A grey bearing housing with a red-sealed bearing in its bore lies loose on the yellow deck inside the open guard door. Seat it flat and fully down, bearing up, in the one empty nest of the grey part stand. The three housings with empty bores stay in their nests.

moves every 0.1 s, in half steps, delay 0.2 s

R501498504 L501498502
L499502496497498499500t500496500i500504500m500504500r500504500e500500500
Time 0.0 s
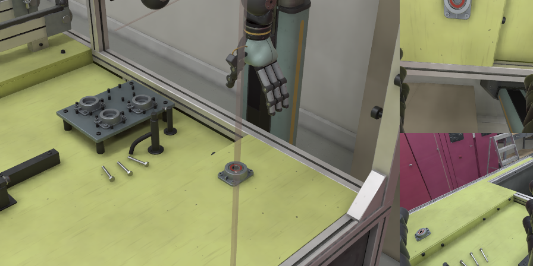C534 R431632608519507402402511482126t500425645i523574647m500574647r477574647e462675712 L529677557500600500430500572126t500576645i523426647m500426647r477426647e499582620

L498506486494496496500t500492500i500508500m500508500r500508500e504490499
L493512471489494493500t500490500i500510500m500510500r500510500e499498503
R501498502 L488518458484492490500t500490500i500510500m500510500r500510500e493514504
L486522452481490487500t500491500i500510500m500510500r500510500
L487520454482490489500t500492500i500510500m500510500r500510500
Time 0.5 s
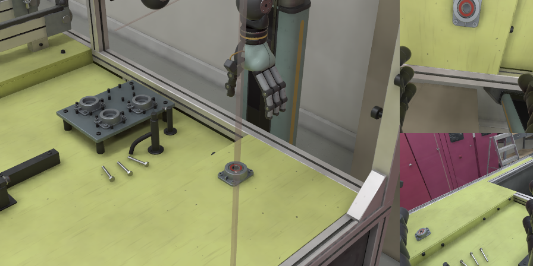C534 R432632608519507402402511482126t500425645i523574647m500574647r477574647e462675712 L527680550505600493427509568111t500566645i523437647m500437647r477437647e498582620

L490516463484492490500t500494500i500511500m500511500r500511500
L496512474489494493500t500494500i500511500m500511500r500511500
L498504486494496496500t500493500i500511500m500511500r500511500
L499500498497498499500t500492499i500504500m500504500r500504500
L501498502t500491499i500505500m500505500r500505500
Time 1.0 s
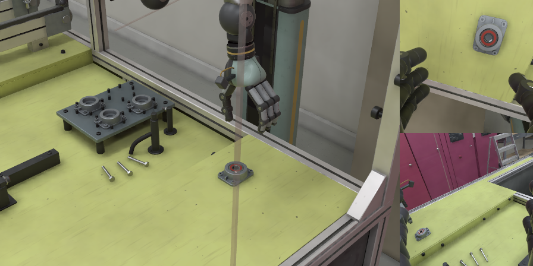C534 R431632608519507402402512482126t500425645i523574647m500574647r477574647e462675712 L525684540514597482424522561085t500556646i523453647m500453647r477453647e496588621

Lt500491500i500504500m500504500r500504500
Lt500501500i500501500m500501500r500501500
Lt500492500i500506500m500506500r500506500
Lt500500499i500501500m500501500r500501500
L504496505t500496500i500501500m500501500r500501500
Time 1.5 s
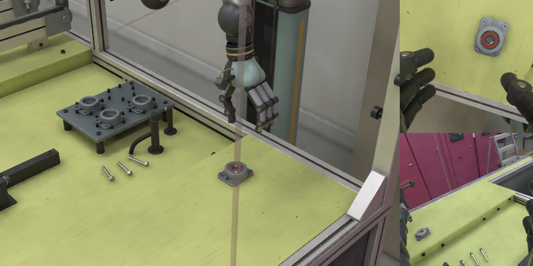C534 R431632608519507402402512482126t500425645i523574647m500574647r477574647e462675712 L525684540514597482424522561072t500548645i523458647m500458647r477458647e496588621

Lt500497500i500501500m500501500r500501500
Lt500485499i500507499m500507499r500507499
Lt500499500i500499500m500499500r500499500
Lt500501500
Li500496500m500496500r500496500
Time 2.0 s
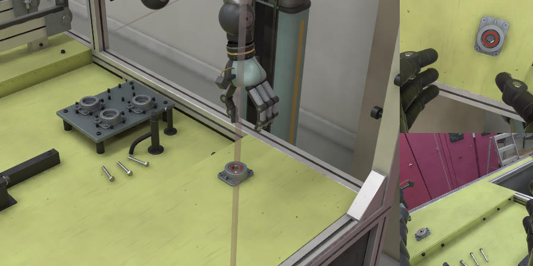C534 R432632608519507402402512482126t500425645i523574647m500574647r477574647e462675712 L525684540514597482424522561060t500539645i523462647m500462647r477462647e496588621

L501498502
L504498499498498501500
L511502494496496499500e501514496
L518504486492492501500e497532497
L524506477488490502500e495548497
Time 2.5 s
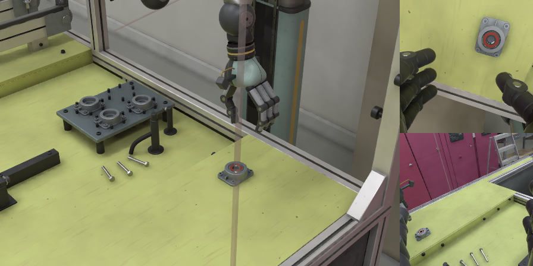C534 R432632608519507402402512482126t500425645i523574647m500574647r477574647e462675712 L526684539514597480423523559066t500542645i523459647m500459647r477459647e496589621

L529508474486488502500e498560494
L530506469482486504500e499570496
L524504469480486504500e500578500
L516506472479488507500e501584508
L505506475480490509500e506592511
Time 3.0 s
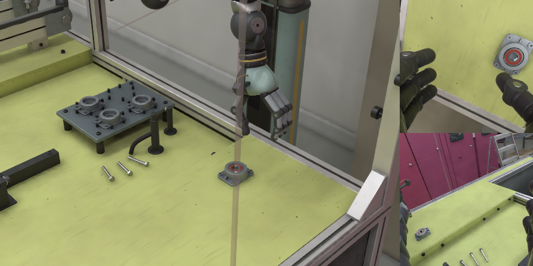C534 R432632608519507402402512482126t500425645i523574647m500574647r477574647e462674712 L533687530514593467415529545066t500543645i523459646m500459646r477459646e495606621

L494506481482492508500e508590516
L482510489486496509500e511586520
L472512497489498512500e515582520
L466516505491500511500e516572522
L464518512495502510500e516564524
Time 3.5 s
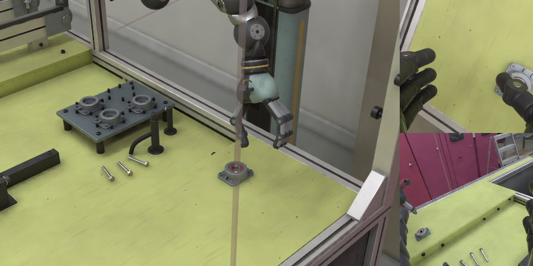C534 R431632608519507402402512482126t500425645i523574647m500574647r477574647e462675712 L530689526509590456411527536066t500543645i523459646m500459646r477459646e498629626

L465518514497502509500e516556522
L471514514499502509500e512540517
L479510513500502506500e509526510
L489504510e506514504
hold
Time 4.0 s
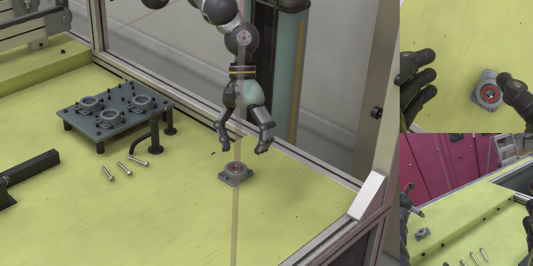C534 R431632608519507402402512482126t500425645i523574647m500574647r477574647e462675712 L521694529501589454409520537066t500543645i523459646m500459646r477459646e501643631

L501498502
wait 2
L503498501
L506498498498498501500
L513496494494496502500e512518498
L523492488490496501500e523534499
L530490484487494500500e532544502
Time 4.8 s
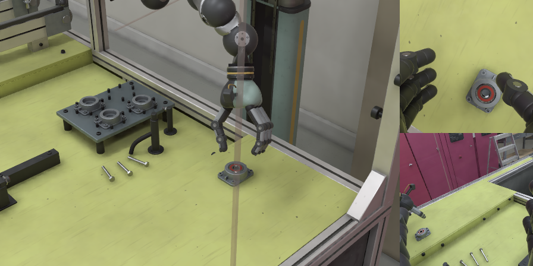C534 R431632608519507402402512482126t500425645i523574647m500574647r477574647e462675712 L522694528501588453409520535066t500543645i523459646m500459646r477459646e502645632

L530490482485494501500e541554503
L525492486484496503500e551564508
L516494491484500503500e561570512
L503496501486504502500e567570518
L490506514490508503500e571568523
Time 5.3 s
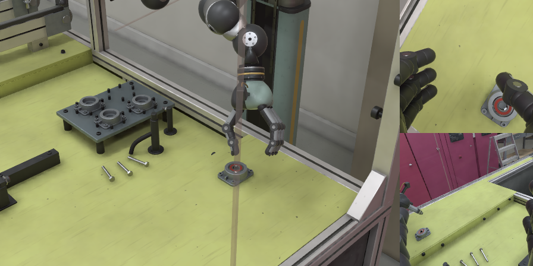C534 R432632608519507402402512482126t500425645i523574647m500574647r477574647e462675712 L528692524503582443407523529066t500543645i523459646m500459646r477459646e514660633

L478516524495512504500e574562526
L473524534499514503500e572554527
L470530544503514501500e566546527
L473532545505512503500e556536524
L478530541507510502500e545526521
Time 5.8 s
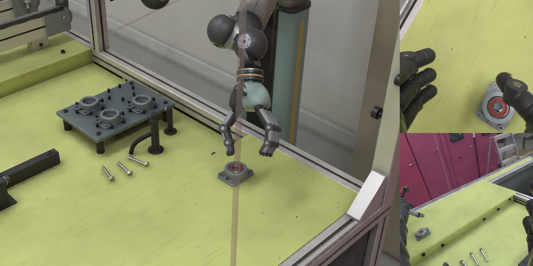C534 R432632608519507402402512482126t500425645i523574647m500574647r477574647e462675712 L523697529496579439410523536066t500543645i523459646m500459646r477459646e534677640

L483522533504508501500e532516515
L490512520503504501500e516508510
hold
hold
hold
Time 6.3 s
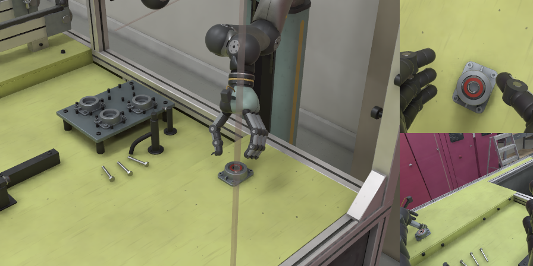C534 R432632608519507402402512482126t500425645i523574647m500574647r477574647e462675712 L518703537492582443412521543066t500543645i523459646m500459646r477459646e542681644

hold
L501512504502504499500t500498500i500502500m500502500r500502500
L500526506506506498500t500497500
L500534506508506499500t500489499i500506500m500506500r500506500
L499536504506506500500t500499500i500501500m500501500r500501500
L501530504504504499500t500501500i500501500m500501500r500501500
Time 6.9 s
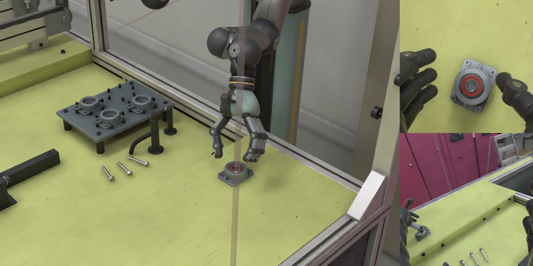C534 R432632608519507402402512482126t500425645i523574647m500574647r477574647e462675712 L518707538490583446414520546063t500541645i523460646m500460646r477460646e541681646

L501520504t500503500
L501516502
L501514502
hold
hold
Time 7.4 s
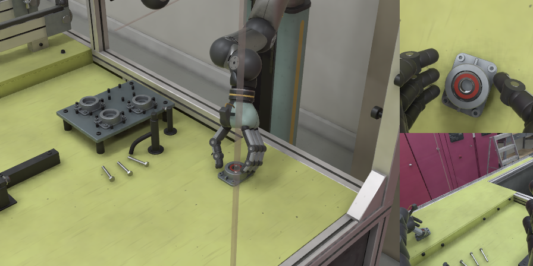C534 R432632608519507402402512482126t500425645i523574647m500574647r477574647e462675712 L518715538489585448415519549059t500540645i523462647m500462646r477462646e538681649

hold
Lt500497500i500503500m500503500r500503500
Lt500493500i500507500m500507500r500507500
Lt500490500i500510500m500510500r500510500
Lt500495500i500503500m500503500r500503500
Lt500492498i500503499m500503499r500503499
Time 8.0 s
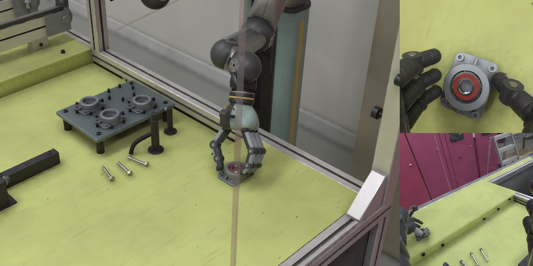C534 R432632608519507402402512482126t500425645i523574647m500574647r477574647e462675712 L518715538489585448415519549049t500535645i523468647m500468647r477468647e538681650

Lt500481495i500508498m500508498r500510498
Lt500470489i500515496m500515496r500517496
Lt500471489m500514497r500519495
Lt500471488i500512497m500516496r500526493
Lt500473490i500507499m500518496r500528493
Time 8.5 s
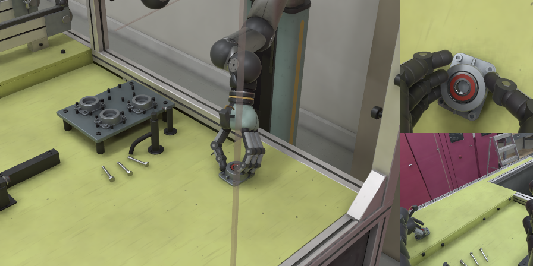C534 R431632608519507402402512482126t500425645i523574647m500574647r477574647e462675712 L518715538489585448415519549037t500527643i523483643m500471646r477465647e538681650

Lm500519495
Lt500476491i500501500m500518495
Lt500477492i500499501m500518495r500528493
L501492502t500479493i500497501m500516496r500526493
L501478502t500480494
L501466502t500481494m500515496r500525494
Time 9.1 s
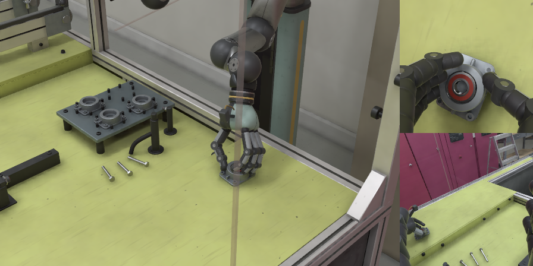C534 R431632608519507402402512482126t500425645i523574647m500574647r477574647e462675712 L518714538490585448415519549037t500527643i523486643m500472646r477465647e538681649

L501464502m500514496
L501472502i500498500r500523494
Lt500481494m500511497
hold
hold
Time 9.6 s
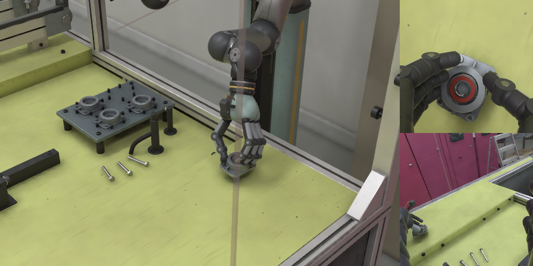C534 R432632608519507402402511482126t500425645i523574647m500574647r477574647e462675712 L518708538489585448415519549036t500527644i523484643m500473646r477466647e542681644

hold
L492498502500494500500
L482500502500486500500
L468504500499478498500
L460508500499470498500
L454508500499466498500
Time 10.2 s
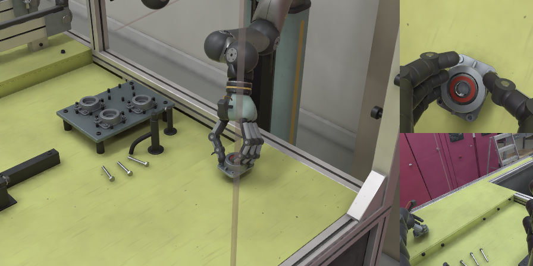C534 R432632608519507402402511482126t500425645i523574647m500574647r477574647e462675712 L514709538495585447410519540036t500527644i523484643m500473646r477466647e539679643

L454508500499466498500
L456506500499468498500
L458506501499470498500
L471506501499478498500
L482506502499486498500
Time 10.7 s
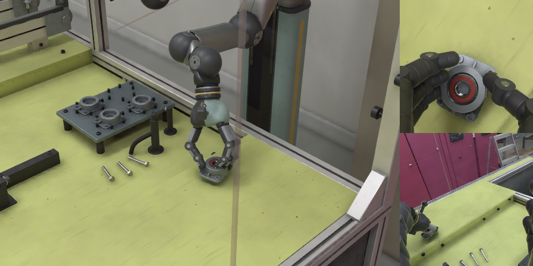C534 R431632608519507402402512482126t500425645i523574647m500574647r477574647e462675712 L503712537511585448403521513036t500527644i523484643m500473646r477466647e525671638

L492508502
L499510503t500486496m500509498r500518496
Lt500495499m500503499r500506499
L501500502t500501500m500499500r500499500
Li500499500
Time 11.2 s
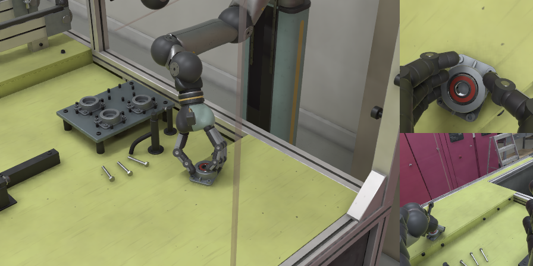C534 R431632608519507402402512482126t500425645i523574647m500574647r477574647e462675712 L500715537517584449403522504036t500528644i523484643m500473646r477466647e522669638

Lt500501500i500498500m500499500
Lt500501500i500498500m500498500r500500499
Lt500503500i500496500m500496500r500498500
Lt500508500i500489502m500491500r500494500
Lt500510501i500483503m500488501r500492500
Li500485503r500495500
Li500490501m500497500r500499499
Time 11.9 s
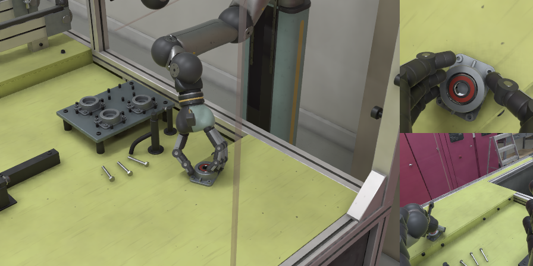C534 R431632608519507402402512482126t500425645i523574647m500574647r477574647e462675712 L500715537517584449403522505052t500535644i523473645m500465646r477459647e522669638

Lr500502499
Li500497500r500503500e506500494
Lr500503500e522506484
Lr500503500e536510474
Lr500503500e542512467
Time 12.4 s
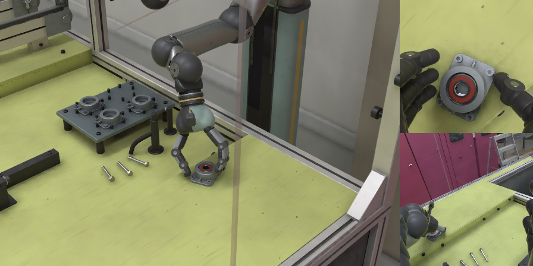C534 R431632608519507402402512482126t500425645i523574647m500574647r477574647e462675712 L500715537517584449403522505060t500539645i523463646m500462647r477459646e524669636

Le544508467
L501498502e544504467
L501498502501500502500e544502467
L501498502e543502469
Le543498469
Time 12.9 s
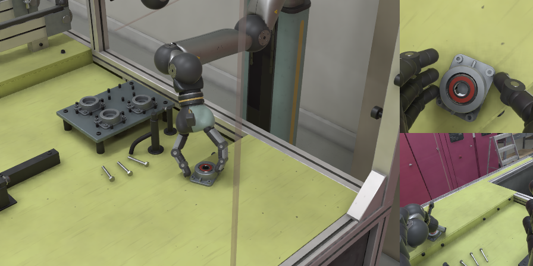C534 R431632608519507402402512482126t500425645i523574647m500574647r477574647e462675712 L500715537517584449403522504060t500539645i523462646m500462647r477462646e537672627

Le541498472
Le541498476
Le539498479
L501488504t500503500i500497500m500497500r500497500e535494478
L500472506e529488472
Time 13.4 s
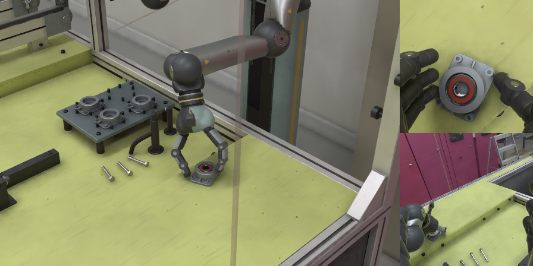C534 R432632608519507402402512482126t500425645i523574647m500574647r477574647e462675712 L500715537517584449403522504060t500539645i523462646m500462647r477462646e549671619

L500470506499506503500e526494483
L501480504495514504500
L502488506492524502500
L502490508490530503500
L502492508489532506500
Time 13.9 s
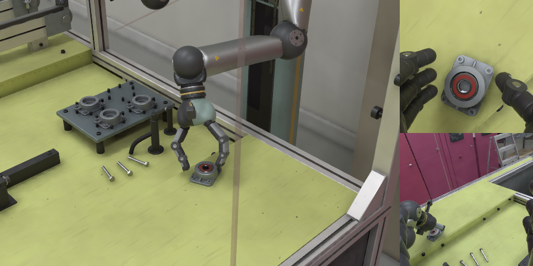C534 R432632608519507402402512482126t500425645i523574647m500574647r477574647e462675712 L500711537512583446403521511065t500542645i523460646m500459646r477459646e558672619

L504492505489534506500
L504490505489534504500
L504490505487532504500
L504492505487532504500
L504492505489530504500
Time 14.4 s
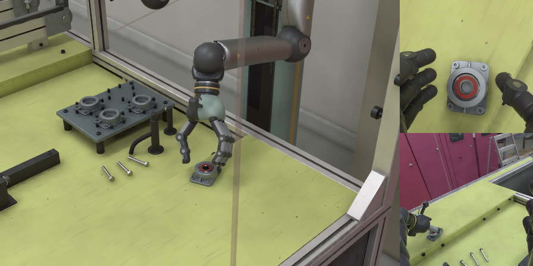C534 R432632608519507402402511482126t500425645i523574647m500574647r477574647e462675712 L500709538490578438410520539065t500542645i523460646m500459646r477459646e561684639

L504492505490524503500
L502496506493518504500
L501498504497510503500
hold
hold
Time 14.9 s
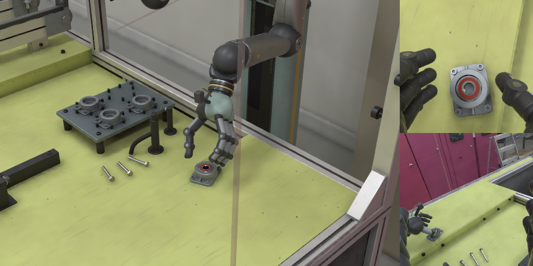C534 R432632608519507402402512482126t500425645i523574647m500574647r477574647e462675712 L500707539473572436420520557065t500542645i523460646m500459646r477459646e557687654

hold
L501512502499500498500t500498500i500502500m500502500r500502500
L501526502499502496500t500497500
L502528499t500490499i500505500m500505500r500505500
L502522499t500499500i500501500m500501500r500501500
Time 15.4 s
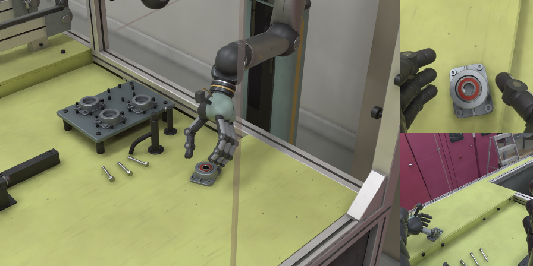C534 R432632608519507402402512482126t500425645i523574647m500574647r477574647e462675712 L501711539473572436421522557063t500541645i523461646m500460647r477460646e557687654

L501518502m500501500r500501500
L501514502
L501508502
hold
hold
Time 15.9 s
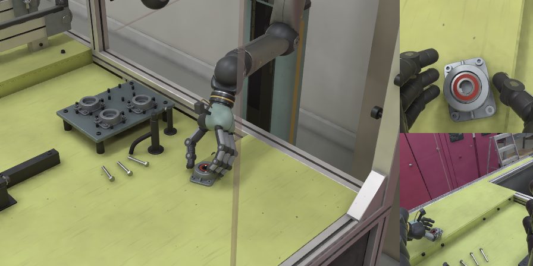C534 R431632608519507402402512482126t500425645i523574647m500574647r477574647e462675712 L500716538473572436421522558059t500539645i523462646m500462647r477462646e556687655

Lt500498500i500502500m500502500r500502500
Lt500495500i500505500m500505500r500505500
Lt500491500i500509500m500508500r500508500
Lt500489500i500511500m500511500r500510500
Lt500496499i500502500m500502500r500502500
Lt500487497i500505499m500505499r500507499
Lt500475491i500510497m500510497r500514496
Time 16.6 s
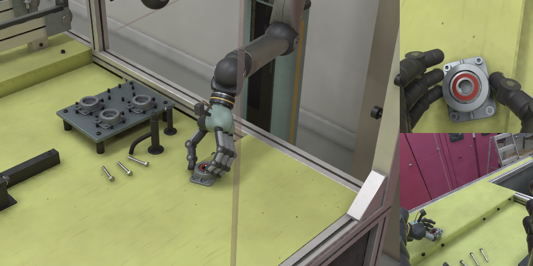C534 R431632608519507402402512482126t500425645i523574647m500574647r477574647e462675712 L500716539473572436421522558045t500533645i523471646m500471647r477468647e556687655

Lt500469488i500514496m500515496r500519495
Lm500512497r500521494
Lt500472489i500509498m500517496r500527493
Lt500474490
Lt500475491i500503500
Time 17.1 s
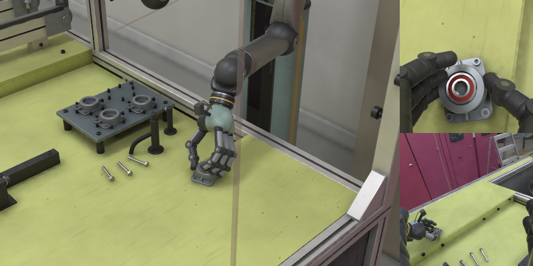C534 R431632608519507402402512482126t500425645i523574647m500574647r477574647e462675712 L500716539473572436421522558037t500526643i523484643m500471646r477465647e557687655

Lt500476492i500500501
L501496502t500478493i500498501m500516496r500527493
L501486502t500479493i500498501
L501472502t500480494i500497501m500514497r500525494
L501466502t500481494r500524494
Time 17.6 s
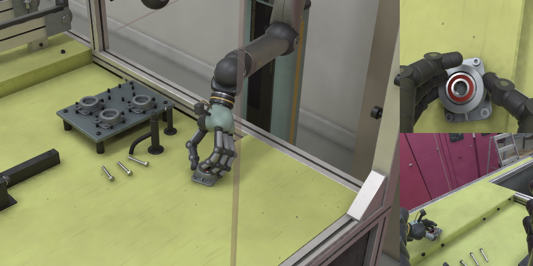C534 R431632608519507402402512482126t500425645i523574647m500574647r477574647e462675712 L501715539474572436421522558037t500526644i523486643m500472646r477465647e557687655

L501472502t500482495i500497501m500512497
L501482502t500482495r500522495
Lt500483495m500511497
Lt500483495i500499500m500510497r500521495
Lt500484495i500498500
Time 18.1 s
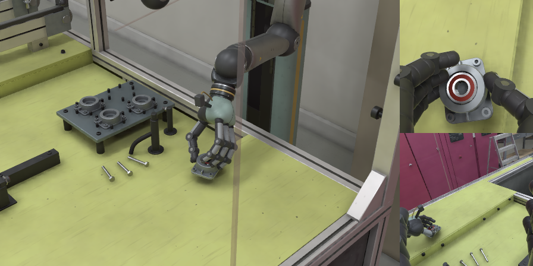C534 R432632608519507402402512482126t500425645i523574647m500574647r477574647e462675712 L501710538473572436421522558037t500528644i523483644m500473647r477466647e557687654

L501494504m500509497
R501490504e500490500 L501488504r500520495e505492496
R501476504e500476500 L501476502r500521495e504478494
R501462504e497464499 L501460502t500483495i500501500m500510498e499464496
R501450504e495456497 L501450502t500482495r500522495e499458496
R501446502e492454496 L501444502e500458494
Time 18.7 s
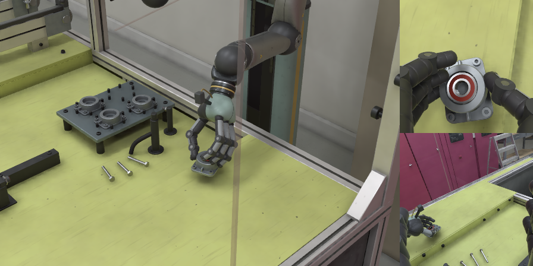C534 R432629608519507402402512482126t500425645i523574647m500574647r477574647e461670712 L501706538473572436421522558037t500528644i523481644m500473646r477466647e558682654

R501452502e495456497 L501450502t500482494m500510497e498458494
R499456504e497458499 L501456502r500521495e499458496
R499460504e500460500 L501460504t500483495e499460498
R501458504e500460500 L501458504e499460498
R501460504e500460500 L501460504e499460498
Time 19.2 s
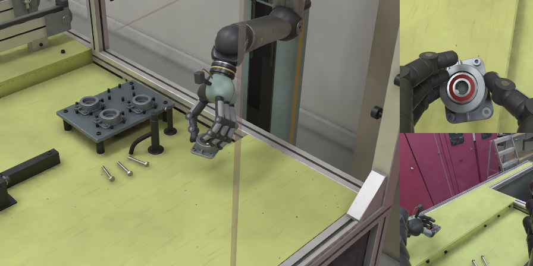C534 R431616608519507402402512482126t500425645i523574647m500574647r477574647e461658712 L501693538473572436421522558037t500528644i523482644m500473647r477466647e558671653

R501458502e497458499 L501456502e499458496
R501462502e500460500 L501460502t500484495i500499500m500509497r500520495e499458498
R501472504e506464504 L501472502e498460501
L501486504
hold
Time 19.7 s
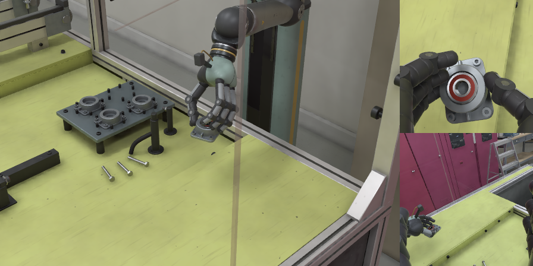C534 R431605608519507402402511482126t500425645i523574647m500574647r477574647e461647712 L501683538473572436421522558037t500528644i523482644m500473646r477466647e558660654

hold
Lt500482495i500501500m500510498r500521495
hold
L501496502
L497496503
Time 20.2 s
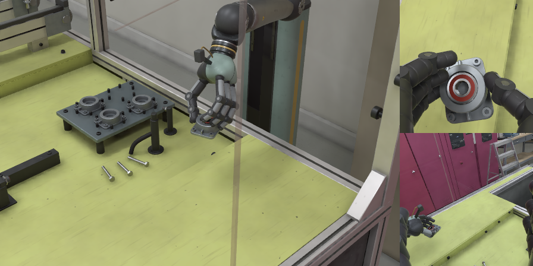C534 R431605608519507402402512482126t500425645i523574647m500574647r477574647e462647712 L501682539473572436421522558037t500528645i523482644m500473647r477466647e558659654

L488496508500502500500t500483495
L475496514
L463496521500504500500t500484495i500499500m500509497r500520495
L452494526498506501500
L440494535498506501500t500485495e499498485
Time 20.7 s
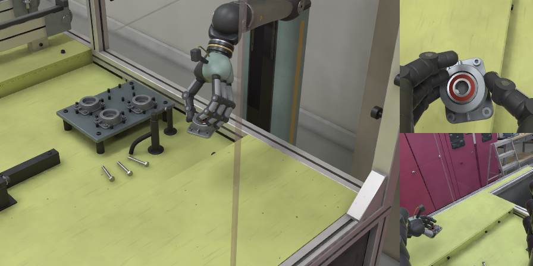C534 R431605608519507402402512482126t500425645i523574647m500574647r477574647e462647712 L495682541472572437422522559037t500528645i523482644m500473647r477466647e557659653

L430496542499506498500m500509498e499496479
L420496551499508498500e493494479
L415496562500510500500t500482495i500501500r500521495e488494483
L410498574500510500500m500510498e482494485
L408500585500510500500e479494486
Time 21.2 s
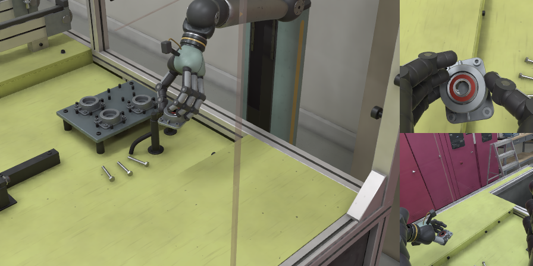C534 R431605608519507402402512482126t500425645i523574647m500574647r477574647e462647712 L475681553468572438427523564037t500528645i523481644m500473647r477467647e556658649

L408500593500512500500e475492487
L412504603500512500500m500509497e473492490
L419506611498512501500e471494495
L431512617497512499500t500484495i500499500r500520495e473494501
L439514623499514498500e474494504
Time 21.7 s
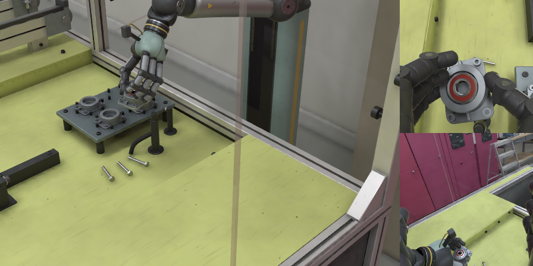C534 R431605608519507402402512482126t500425645i523574647m500574647r477574647e462647712 L452683576463571441433523571037t500528645i523482644m500473647r477467647e550656646

L452518623500512500500e477496507
L463520619500512500500e482498508
L478524612500512500500e488498508
L489524602500510500500t500483495i500501500r500521495e492500509
L498522591500508500500e494500508
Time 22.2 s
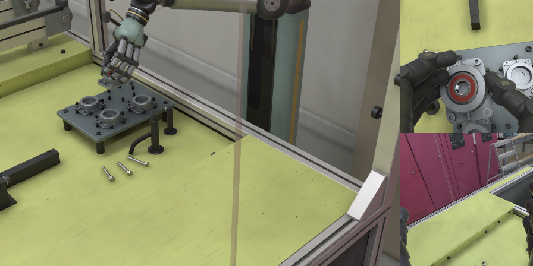C534 R431605608519507402402512482126t500425645i523574647m500574647r477574647e462647712 L437689612456571445443525578037t500528645i523481644m500473646r477467647e546656648

L504522577500508500500e497500505
L508520563500508500500e501500502
L509516547e500502500
L509510533500504500500e498500501
L507506521
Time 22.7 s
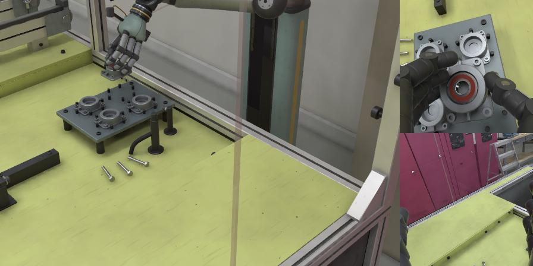C534 R431605608519507402402512482126t500425645i523574647m500574647r477574647e462647712 L437695631452570447448526581037t500528645i523482644m500473646r477467647e545656649

L504500511
hold
L503498501
hold
hold
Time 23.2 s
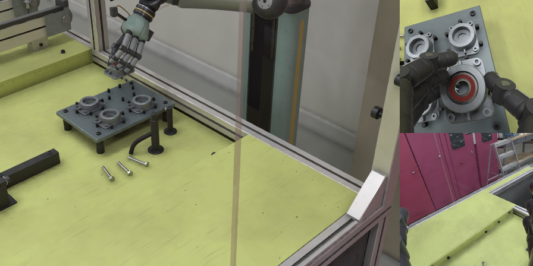C534 R431605608519507402402512482126t500425645i523574647m500574647r477574647e462647712 L438697634452570448449526582037t500528645i523482644m500473646r477467647e546656649

hold
L503516501498500494500
L500536500499500490500
L500544500499502490500
L502544499497502490500e492500509
L503538501497502490500e489498506
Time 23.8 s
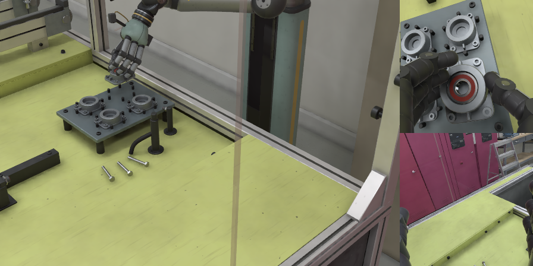C534 R431605608519507402402512482126t500425645i523574647m500574647r477574647e462647712 L438703634456573447451529582037t500528645i523482644m500473646r477467647e545656652

L501524502498500494500
L502514499
L503508501
L503504501
L501502502t500484496i500499500r500520495
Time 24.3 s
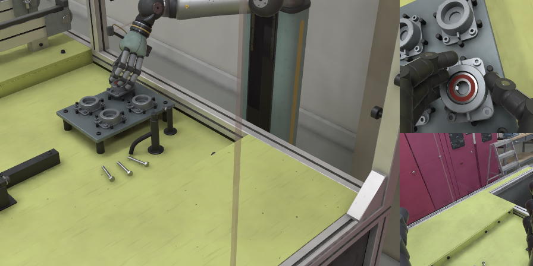C534 R431605608519507402402512482126t500425645i523574647m500574647r477574647e462647712 L438711633459574446452533581037t500528645i523482644m500473646r477467647e543656653

L500502500
L498500501
L496498501
L496496501
L496498501
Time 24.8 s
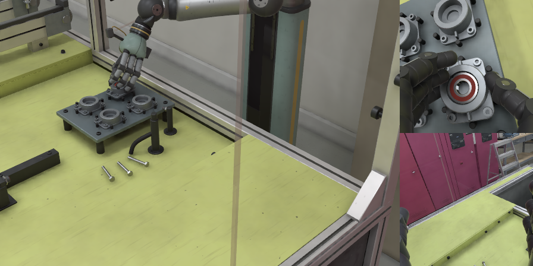C534 R431605608519507402402512482126t500425645i523574647m500574647r477574647e462647712 L437712633459574446452533581037t500528645i523482644m500473646r477467647e543656654

hold
L499500503501502504500
L501504502502502508500m500508498
L504504501503500510500t500485496
R503498501 L505504503503500510500t500486496i500499500
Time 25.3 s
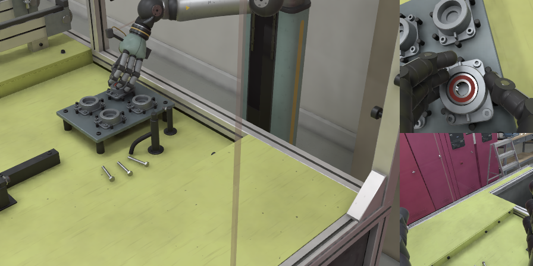C534 R431605608519507402402512482126t500425645i523574647m500574647r477574647e462647712 L437713633457573447452531582036t500528645i523482644m500474646r477467647e544657654

L504504501503500510500m500507498
L507504502502500508500
L505502503502500506500
L504502501
hold
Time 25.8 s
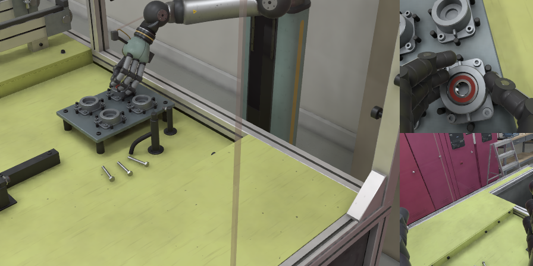C534 R431605608519507402402512482126t500425645i523574647m500574647r477574647e462647712 L438714633452571449450526583037t500528645i523481644m500473646r477467647e549658655

hold
Lt500492498m500504499r500510498
Lt500499500m500500501r500501500
Lt500501500i500499500m500499500r500499500
Lm500499500
Lt500501500i500498500m500498500r500500499
Lt500501500i500498500r500499500
Lt500505500i500494500m500494500r500496500
Lt500509499i500488501m500490500r500494500
Lt500507500i500488502m500489500
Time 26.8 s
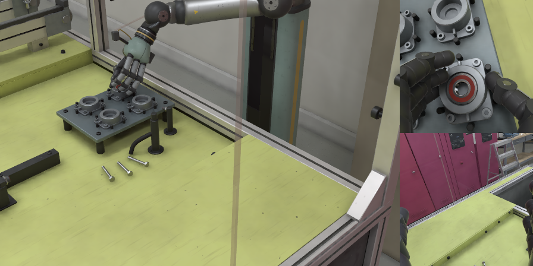C534 R431605608519507402402512482126t500425645i523574647m500574647r477574647e462647712 L438714633452571449450526583044t500532645i523476644m500470646r477462647e550658655

Lt500504500i500491502m500492500r500499500
Lm500499500r500501500
Lm500502500r500503500
L501496502t500505500i500494500m500498500r500498500
L501492502t500508500i500491500m500494500r500494500
L501480502t500511500i500489500m500490500r500490500
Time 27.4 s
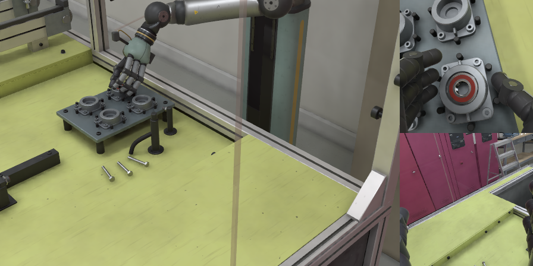C534 R431605608519507402402512482126t500425645i523574647m500574647r477574647e462647712 L438714633452571449450526583057t500538645i523465647m500463646r477460647e550658655

L502466499t500512500i500488500m500489500r500489500
L506452500t500512500i500488500m500489500r500488500e499496479
L512440498t500509500m500492500r500492500e499494473
L522430497r500497500e500494468
R503498501 L532422496r500501500e498492463
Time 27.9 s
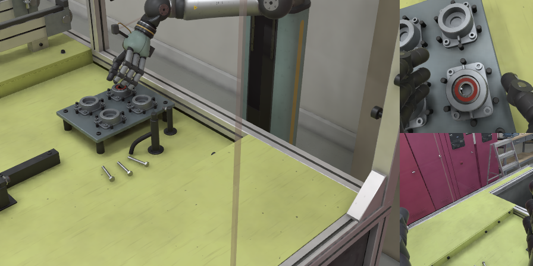C534 R431605608519507402402512482126t500425645i523574647m500574647r477574647e462647712 L439704633452571449450525583087t500553645i523448647m500448646r477445647e550657651

L532430496e494490464
L525450498e489490474
L515470501
L507488502
hold
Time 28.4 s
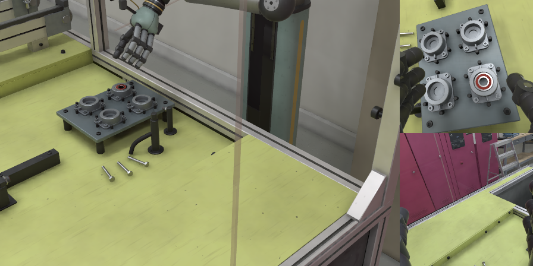C534 R431605608519507402402512482126t500425645i523574647m500574647r477574647e462647712 L446689632451571449450525583091t500555645i523446647m500446646r477445647e549655643

hold
hold
hold
hold
hold
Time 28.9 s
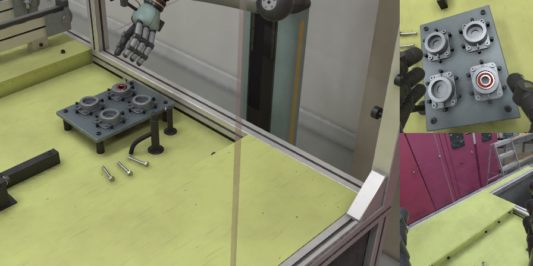C534 R431605608519507402402512482126t500425645i523574647m500574647r477574647e462647712 L446688632452571449450526583091t500555645i523446647m500446646r477446647e548655643

hold
hold
hold
hold
hold
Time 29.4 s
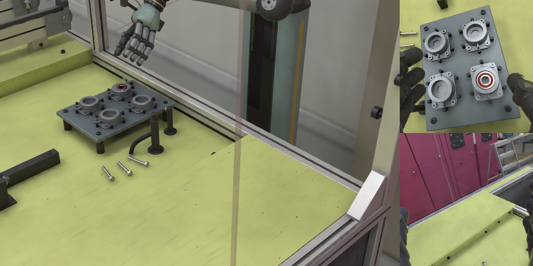C534 R431605608519507402402512482126t500425645i523574647m500574647r477574647e462647712 L446688632452571449450526583091t500555645i523446647m500446646r477446647e548655643

done
